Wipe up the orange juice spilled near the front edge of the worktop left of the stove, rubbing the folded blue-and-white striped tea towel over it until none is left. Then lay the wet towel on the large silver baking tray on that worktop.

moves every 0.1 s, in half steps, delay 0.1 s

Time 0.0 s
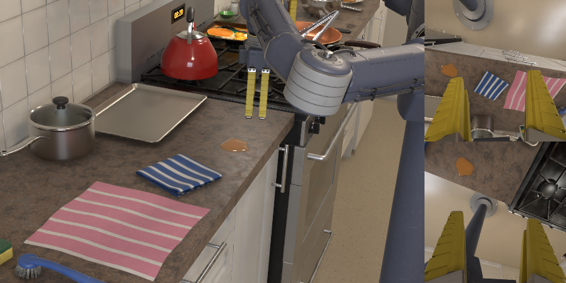C525 R555639730500600500509500600110e579592812 L530656629500600500491500400110e549609545

hold
R503500512 L494504501500492500500
R508502530 L485512501499480498496
R514502547 L473520504498462496500
R516504557 L461526506498446496493
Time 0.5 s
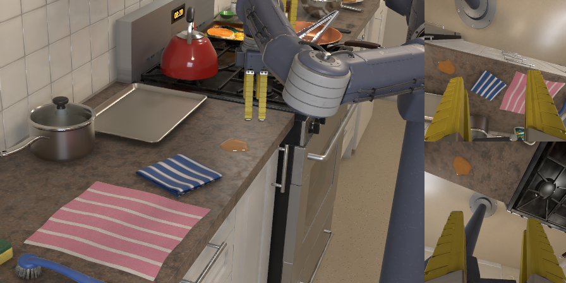C525 R556639736500600500509500600110e584592817 L526658629502600499507499400110e548610547

R516504561 L453530505498440496500
R516504561 L451532504498436496490
R516502561 L451534504498436496500
R516502561 L453534503497436499500
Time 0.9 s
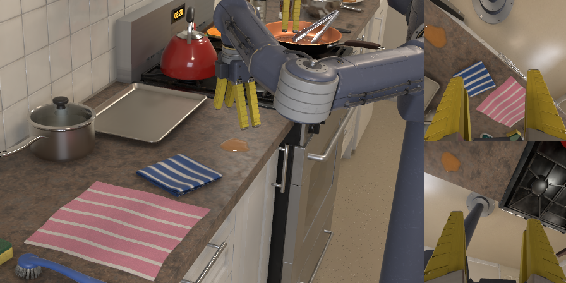C525 R560640750500600500509500600110e596593827 L516665630506600500553497415104e544616551

R516502561 L453534505497436499494
R518502560 L453534505498436496494
R516502557 L451534504498436496500
R516504550 L452534506498436496497
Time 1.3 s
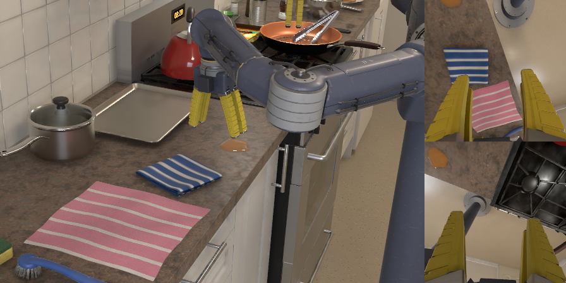C525 R564640763500600499509501600110e610595835 L505673631509600501587493450095e541622555

R510502535 L452534506498436496500
L453534505496436497497e488538521
R501500502 L453534503496436497500
L453534505499436498497
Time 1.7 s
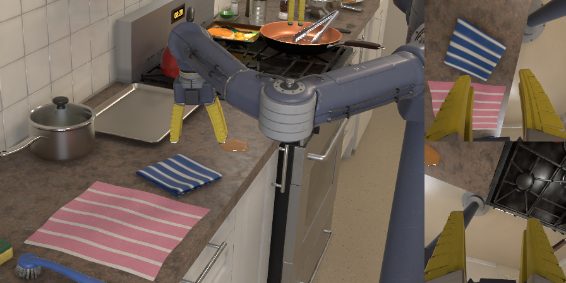C525 R565640767500600500509500600110e614596837 L495680632511599504599489498090e538630560

L452534506499436498500
L453534503496436497496
L453534505496438497500
L453532505499438498500
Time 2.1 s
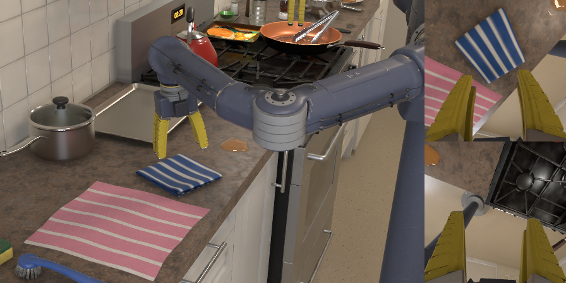C525 R565640767500600500509500600110e614596837 L484688633511599508588486545084e535637565

L460528504499446498500
L470522501497460499500
L481512502498476501500
L494504501500490500503
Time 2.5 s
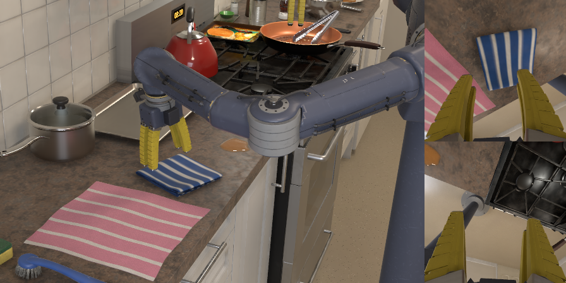C525 R565640767500600500509500600110e614596837 L477693634510599510569486571084e534641569

hold
hold
hold
L500500500501500502495
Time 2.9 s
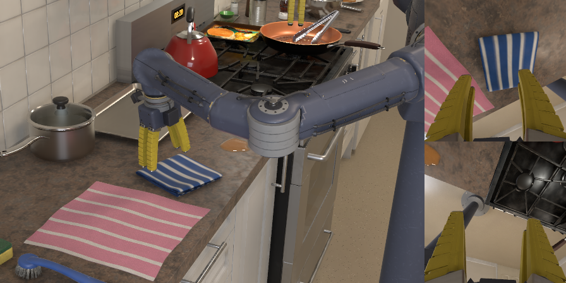C525 R565640767500600500509500600110e614596837 L477693634510599510568486571087e534641569

hold
hold
L499518503500500500505
L499536507e501526511
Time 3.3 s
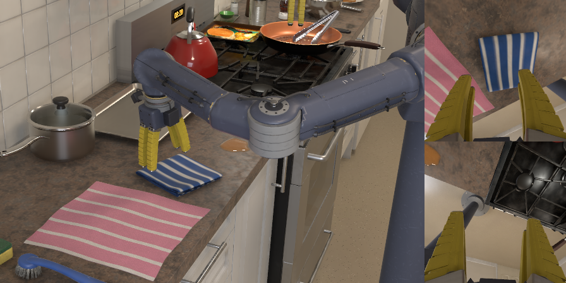C525 R565640767500600500509500600110e614596837 L477694634510599511568486572083e534642569

L500548509e502534513
L501550511e502532513
L507546514
L514540520498498501506
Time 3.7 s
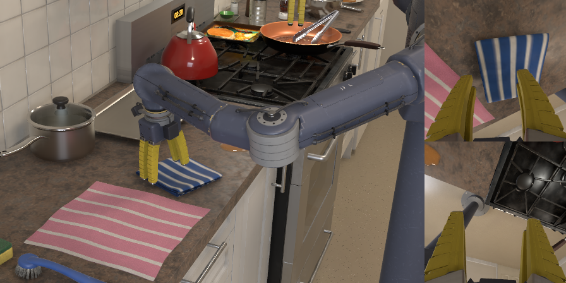C525 R565640767500600500509500600110e614596837 L478705637510599511568486572083e535649572

L530524530498496501500
L547506542500494500506
L558506545500492500500
L560506546500494500505
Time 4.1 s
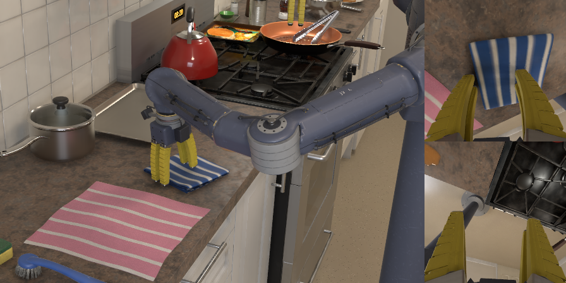C525 R565640767500600500509500600110e614596837 L486707644509599511565486575077e536653572

L561506548500494500500
L560506551499492498500
L559506553499488498507
L558504556498486501500e501532524
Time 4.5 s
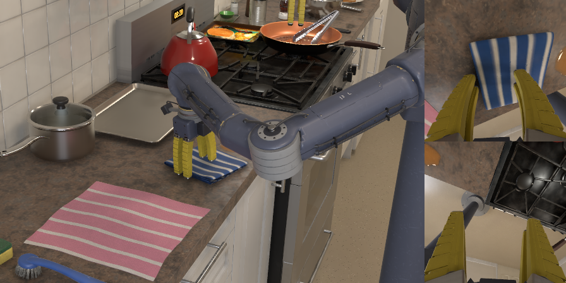C525 R565640767500600500509500600110e614596837 L499706655508599512560486579072e537657574

L561506561498482501500
L562506568500476500514
L564506571499474498500
L562506572499476498500e487516546
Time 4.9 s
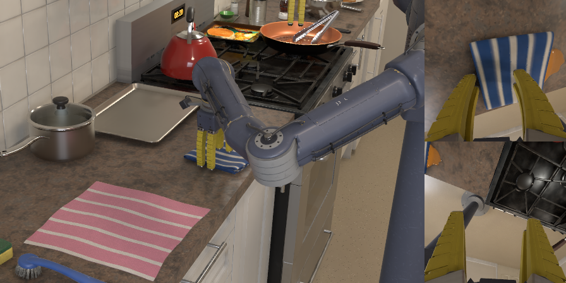C525 R565640767500600500509500600110e614596837 L512706669506599513546485588072e536664581

L558508574497478499500e483508553
L553506577497480499491e478500560
L546502580496490497500e476496570
L536502578496502495500
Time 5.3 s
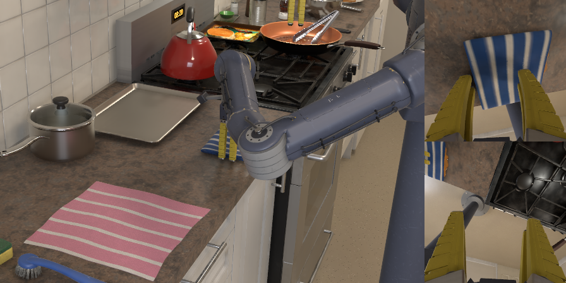C525 R565640767500600500509500600110e614596837 L524707685505599513533486593087e532664594

L524502553496506495500
L511502517496506497500
L494504470499502498487
L483508433
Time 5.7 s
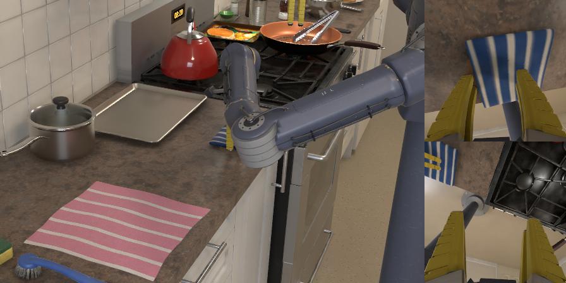C525 R565641768500600500509500600110e614596837 L526706690508599511536487592073e530663599

R499500498 L476510409497500499500
L476508409
L483508428
L495510458
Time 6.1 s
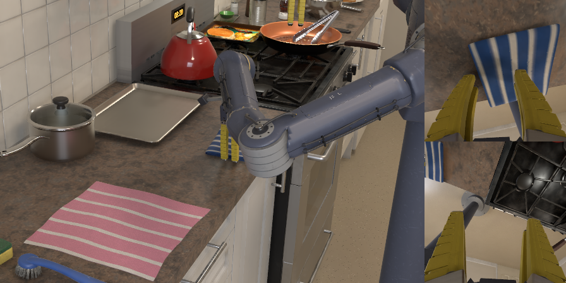C525 R565640767500600500509500600110e614596837 L522706674508599512536486592075e534661583

L513508509
L533508553
L542508577e482520578
L540508574
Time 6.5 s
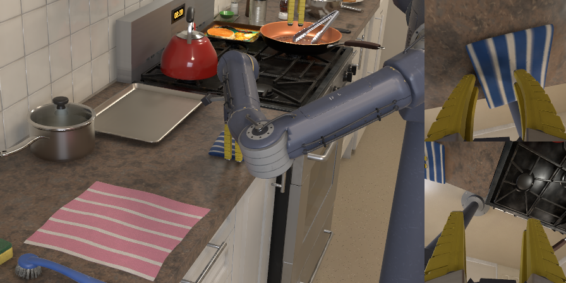C525 R565640767500600500509500600110e614596837 L527706682508599511536486592073e532663591

L526510534
L508510489
L493510445
L484510417
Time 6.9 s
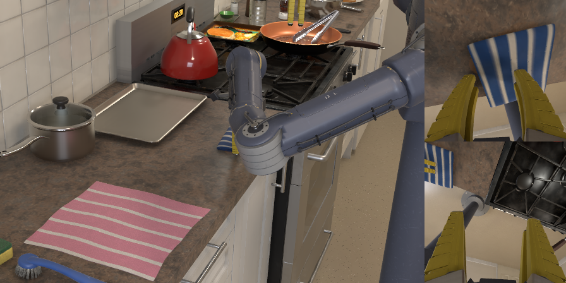C525 R565641768500600500509500600110e614596837 L530706683508599512536486592075e532664591

L475510403
L476508414496500500507
L498508472
L518508538
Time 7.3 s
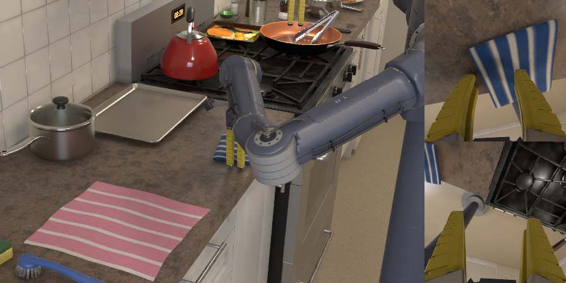C525 R565640767500600500509500600110e614596837 L526706669508599512536486592073e536662578

L532510575e476520578
L537510584
L538510586
L537510584e477498585
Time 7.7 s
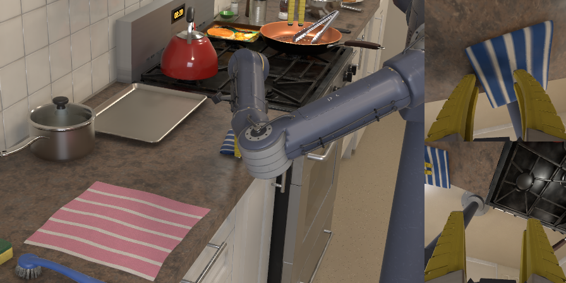C525 R565640767500600500509500600110e614596837 L534706686508599511536487592073e532665595

L531510574e480494572
L525510557497500499506e490502558
L515510531e496506533
hold
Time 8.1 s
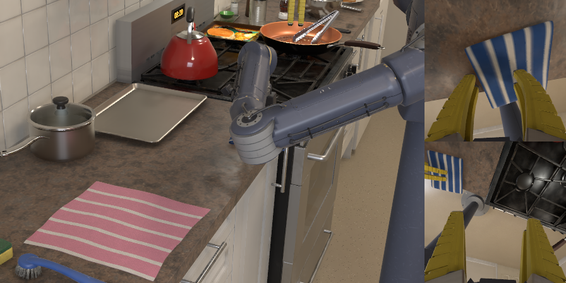C525 R565640767500600500509500600110e614596837 L539706698508599511536487593073e529664607

L501510502
L500510500498502501500
hold
hold
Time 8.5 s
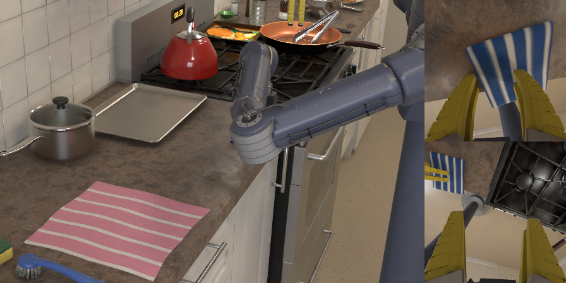C525 R565640767500600500509500600110e614596837 L539706698508599512536486592072e529664606

L501490497497500499514
L500472496496502500507
L501462497496508502500
L504466500497514504510
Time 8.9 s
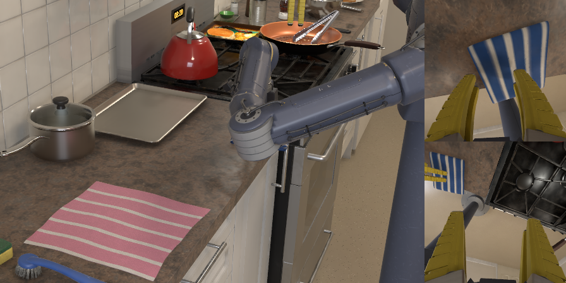C525 R565641767500600500509500600110e614596837 L539702697508599510538488592082e527660607

L507480501496522506500
L507492501495530509503
L506496504496534511500
L507498505498534510500
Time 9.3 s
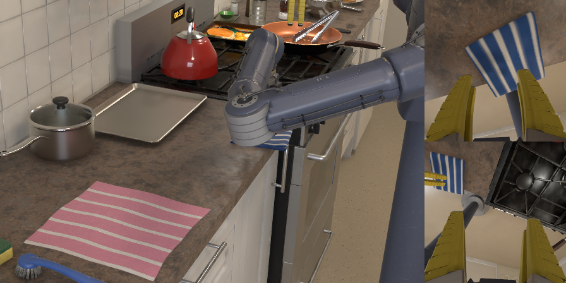C525 R565641767500600500509500600110e614596837 L541699698503600506557493582085e525653610

L510498506498534510500
L511500504496534511503
L509500505495534509500
L510500506495534509500
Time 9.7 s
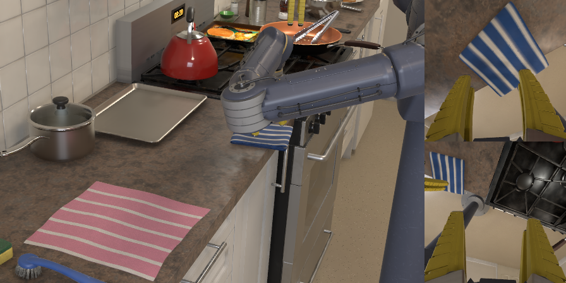C525 R565641767500600500509500600110e614596837 L543699699497600504577500564089e523648614

L512500505498532510500
L510498506498532510503
L510500506495534509500e495482518
L512500505495534509500
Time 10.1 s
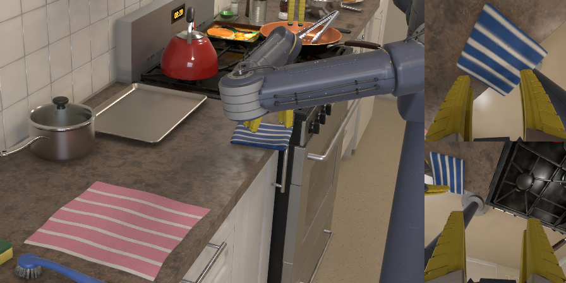C525 R565641767500600500509500600110e614596837 L545699700490599503590508542092e521643618

L512500505496534511500
L510500506498534510504
L510500506498534510500
L510500506496532511500
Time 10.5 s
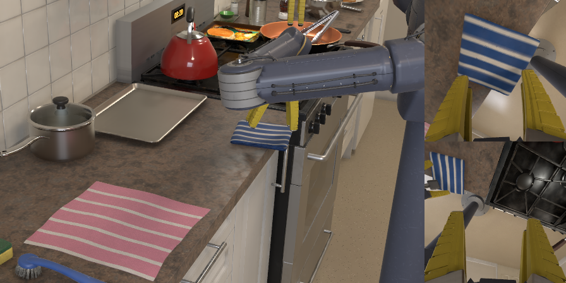C525 R565641767500600500509500600110e614596837 L547699702483598504597516517096e520638621

L510500506496532511500
L512500505495534509503
L512500505495534509500
L511500508497534508500
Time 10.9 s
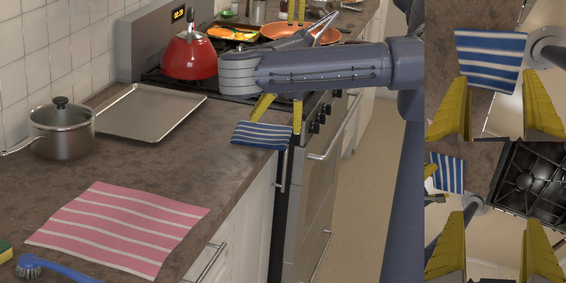C525 R565640767500600500509500600110e614596837 L550699703477597506597524492100e520633626

L510500506498534510500
L509500505498532510500
L509500505496524506500
L504498505498516505505e499496507
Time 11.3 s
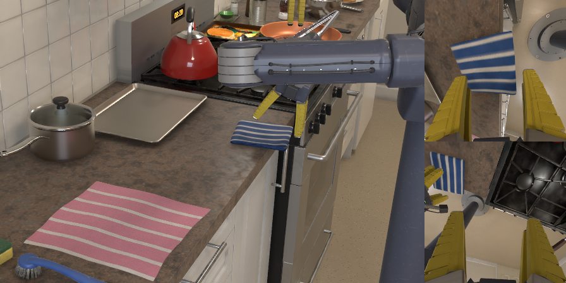C525 R565640767500600500509500600110e614596837 L552699704472595510590530469100e519628628

L504500503499510503500
hold
L500500500
L500500500500500500505
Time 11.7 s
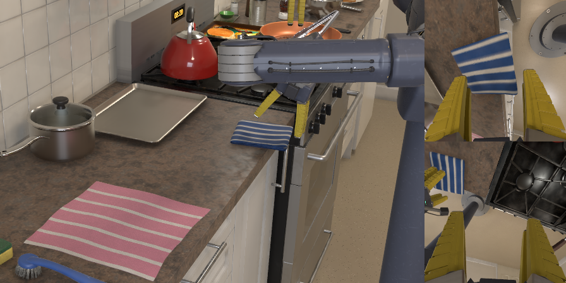C525 R565641767500600500509500600110e614596837 L552699704471595511589531465105e519629629

L500500500500500500497
L500500500
hold
L500500500500500500507
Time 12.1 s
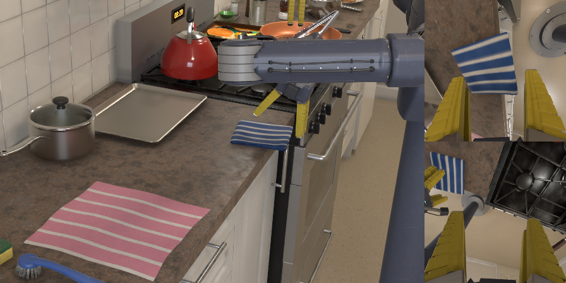C525 R565640767500600500509500600110e614596837 L552699704471595511588531465104e519629629

L500500500
L500500500500498500500
L501506502500492500500
L504514507500486500500
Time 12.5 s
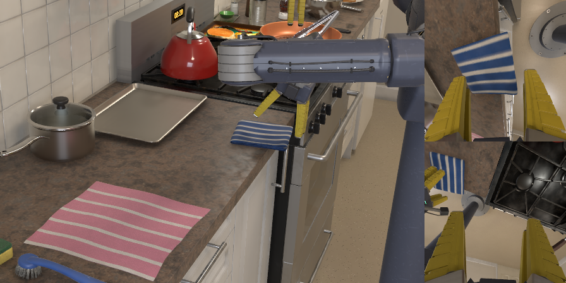C525 R565640767500600500509500600110e614596837 L552699705471595511589531467103e520629629

L504520509500478500500e502506528
L504524509500476500500e503496534
L504528507500484500500e503492530
L502534504500492500500e502494519
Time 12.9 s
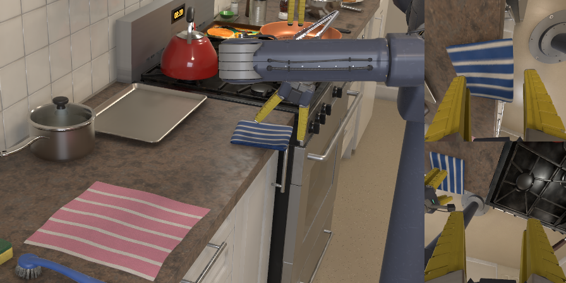C525 R565641767500600500509500600110e614596837 L553705706470595506593531481103e520629636

L501534502e503506510
L502528499500500500479e502514504
L504514498502500504500e502500508
L506500499502500508461e501482520
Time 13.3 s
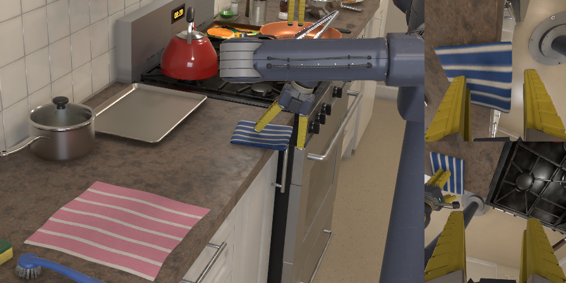C525 R565640767500600500509500600110e614596837 L554711706469595506593532482103e521630638

L511494499503500510500e503474530
L513494498502500513460e504472536
L510496497503500516460e508470543
L508496498503500516460e511468550
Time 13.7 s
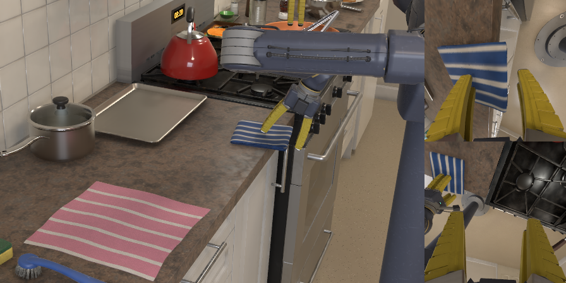C525 R565641767500600500509500600110e614596837 L556709706459591508589541483073e522624646

L504496500502500517460e513462554
L502498499502500517460e517460558
L496498502503500516490e523446566
L494500501503500516490e529440568
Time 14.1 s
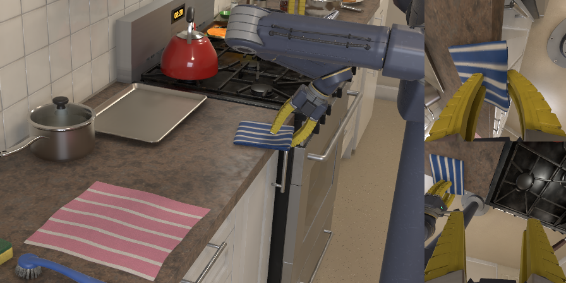C525 R565640767500600500509500600110e614596837 L556708706447584511583554485033e526614659

L497502499500500509490e520464546
L500506500498500501490e506492513
L498502501499500498462
L500500500
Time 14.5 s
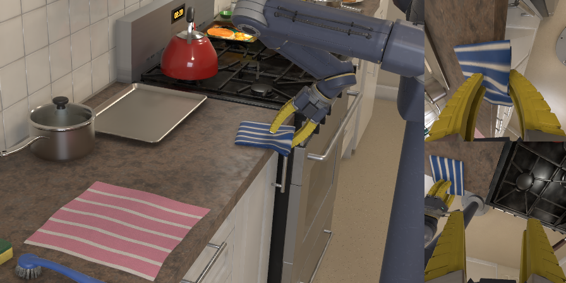C525 R565640767500600500509500600110e614596837 L556708706444582511580557485036e529609665

hold
hold
hold
hold
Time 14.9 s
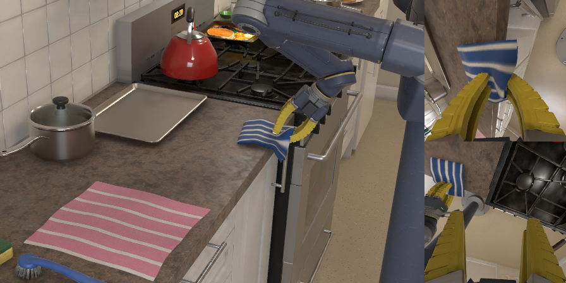C525 R565640767500600500509500600110e614596837 L555707706443582511580558485017e529608665

hold
L500498500
L496482500
L490468503
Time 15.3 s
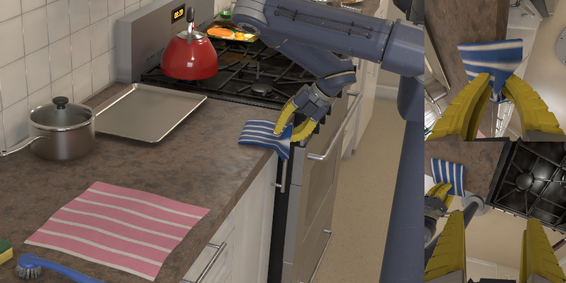C525 R565641767500600500509500600110e614596837 L555706706444582511580557485014e528607664

L490460503
L486452503
L478446504
L470436506
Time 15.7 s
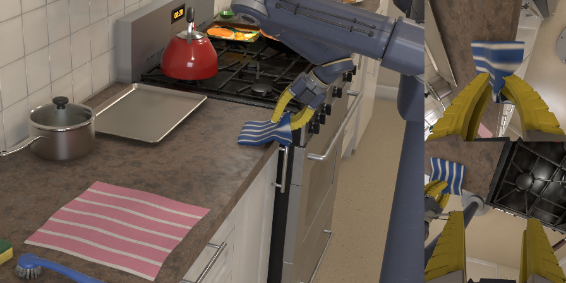C525 R565640767500600500509500600110e614596837 L552695707444582511581557484014e528598658

L461424508
L453418509
L444422509501500497500
L435428512498500492500
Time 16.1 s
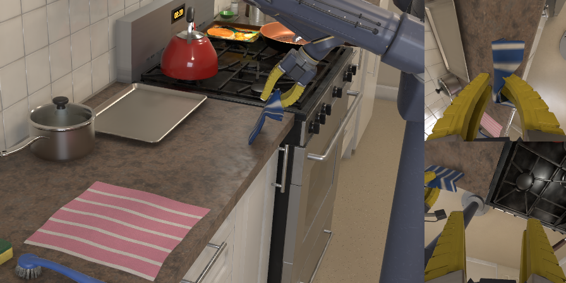C525 R565641767500600500509500600110e614596837 L542679709445583511581556484014e527585646

L425436514498500487500
L429446514498500487500
L443460510499500489500
L465476506499500494500
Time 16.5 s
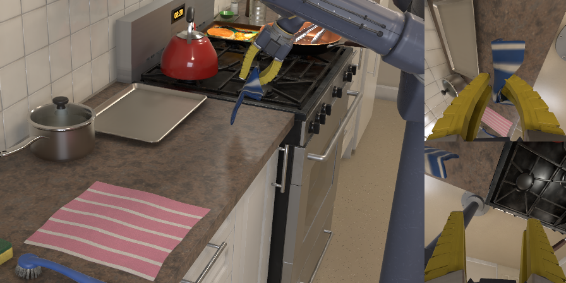C525 R565641767500600500509500600110e614596837 L527667712453588509586548483014e527580633

L486490503
hold
hold
hold
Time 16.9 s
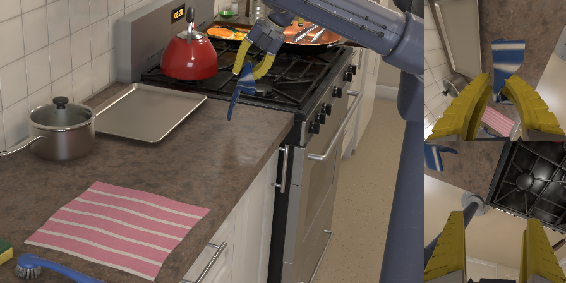C525 R565641767500600500509500600110e614596837 L525665712454588509587547483014e527580632

L479500508500502500500
L457502517
L430506525500504500500
L414506533501506502500
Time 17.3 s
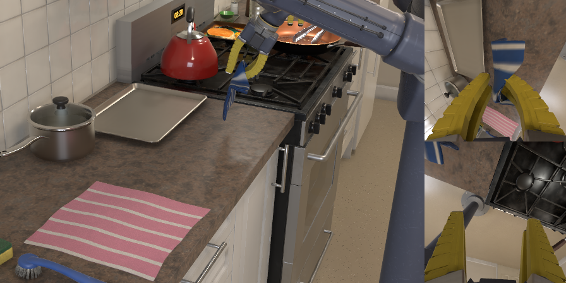C525 R565640767500600500509500600110e614596837 L516666716454588509586547481014e526582632

L404506536502508504500
L400506537502508504500
L400506537502508504500
L401504539502508504500
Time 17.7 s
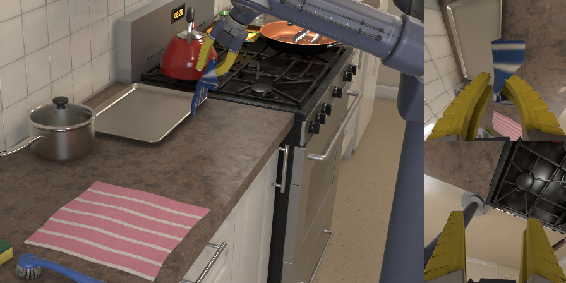C525 R565640767500600500509500600110e614596837 L495668724454588512585547477014e524588635

L401504539502506504500
L399504538502506504500
L401506539502508504500
L403508538502508504500
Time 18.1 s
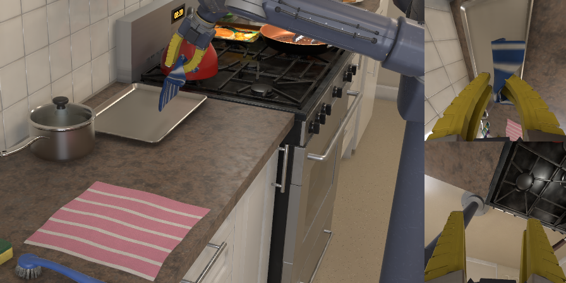C525 R565640767500600500509500600110e614596837 L473669732454588515583548473014e524596643

L413522536502506504500
L430540530502506504500
L468560516
L503572501502502504500
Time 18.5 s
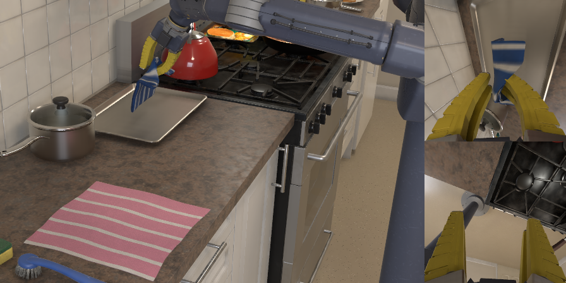C525 R565641767500600500509500600110e614596837 L458677738454587517582549470014e524608653

L523574493
L529570490
L531566490
L528556489
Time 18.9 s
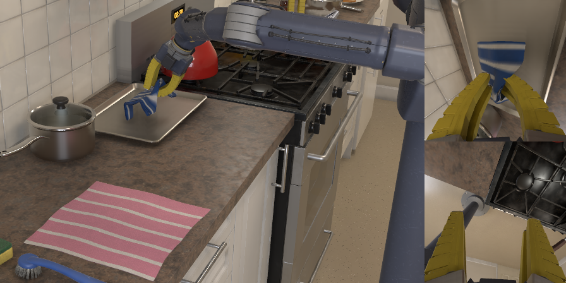C525 R565641767500600500509500600110e614596837 L464693736453586518581550470014e523615649

R500500500 L526548490
L523540493
L516526497
L505514497
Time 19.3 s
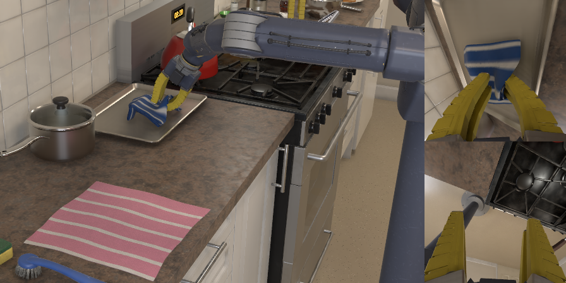C525 R565640767500600500509500600110e614596837 L469700735452586518580552470015e522618647

hold
hold
L498506501500500496530
hold
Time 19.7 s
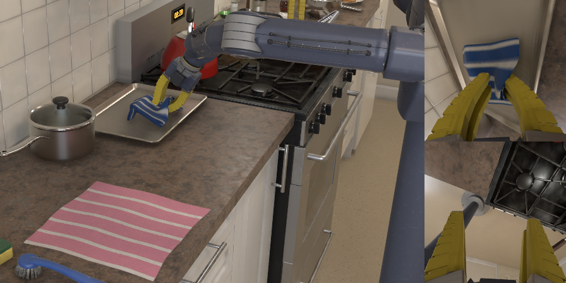C525 R565640767500600500509500600110e614596837 L469700734452586518580551470015e522619647

hold
L500500500
hold
hold
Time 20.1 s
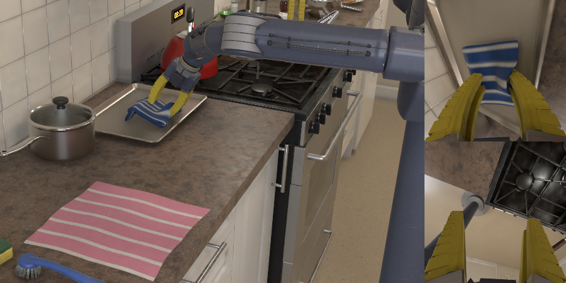C525 R565641767500600500509500600110e614596837 L469701734453587518581550470046e522619647

L502498499500500500505
L512488497
L524476490500500500508
L540462485
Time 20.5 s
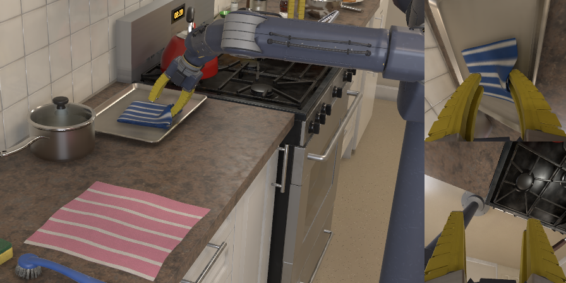C525 R565641767500600500509500600110e614596837 L471698733453587518581550470061e522616645

L549452483500500500507
L555442480
L557434479499500498506
L557430479
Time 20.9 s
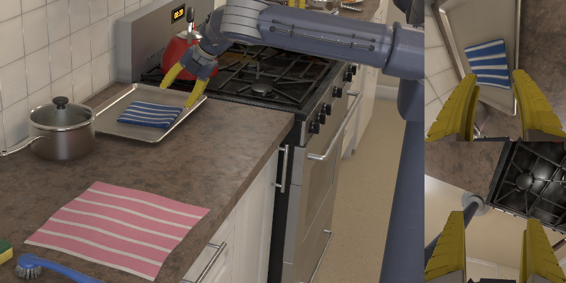C525 R565641767500600500509500600110e614596837 L483686729453586518581551470075e521604638

L557430479497500499507
L557430479
L554434483499500498500
L542450486
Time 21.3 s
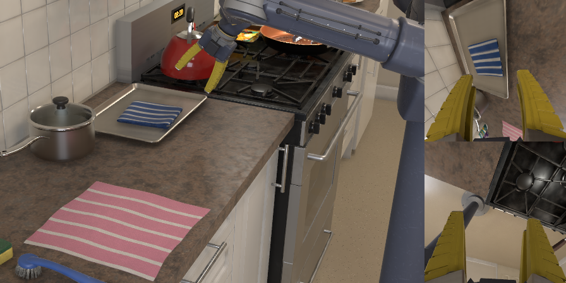C525 R565641767500600500509500600110e614596837 L495671725453586518581551470083e523591633

L528466489
L515482495
L506494499499500498505
hold
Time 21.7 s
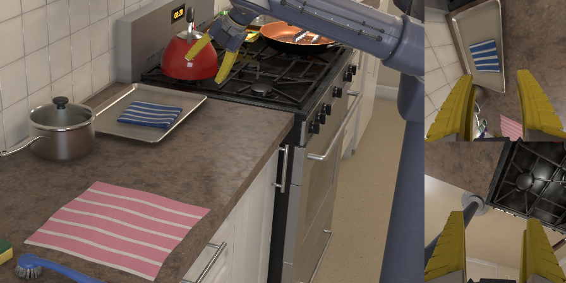C525 R565641767500600500509500600110e614596837 L499666723453587518581550470083e524587631

hold
hold
L500500500500500500497
hold
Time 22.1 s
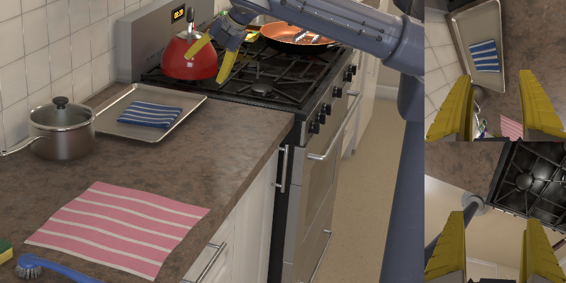C525 R565641767500600500509500600110e614596837 L499666723454587518581550470088e524587631

hold
hold
hold
hold
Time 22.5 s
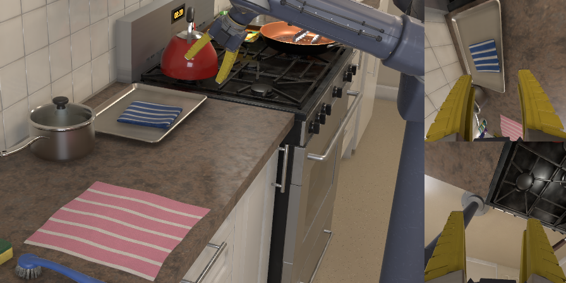C525 R565641767500600500509500600110e614596837 L499666723454587518581550470086e524587631

hold
hold
hold
hold
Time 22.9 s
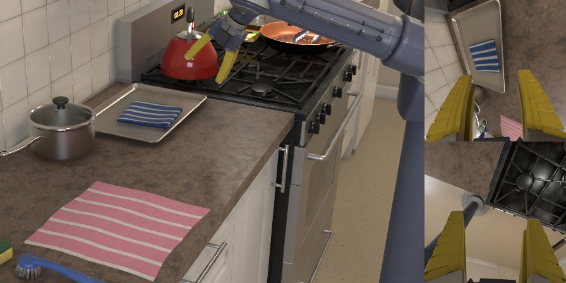C525 R565641767500600500509500600110e614596837 L499666723454587518581550470086e524587631

hold
hold
hold
hold
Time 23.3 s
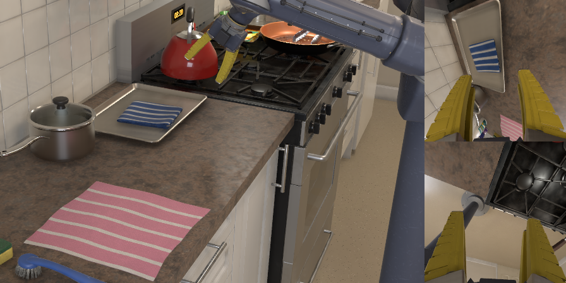C525 R565641767500600500509500600110e614596837 L499666723454587518581550470086e524587631

hold
hold
hold
hold
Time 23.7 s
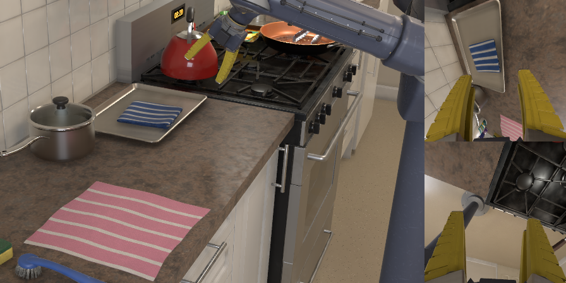C525 R565641767500600500509500600110e614596837 L499666723454587518581550470086e524587631

done
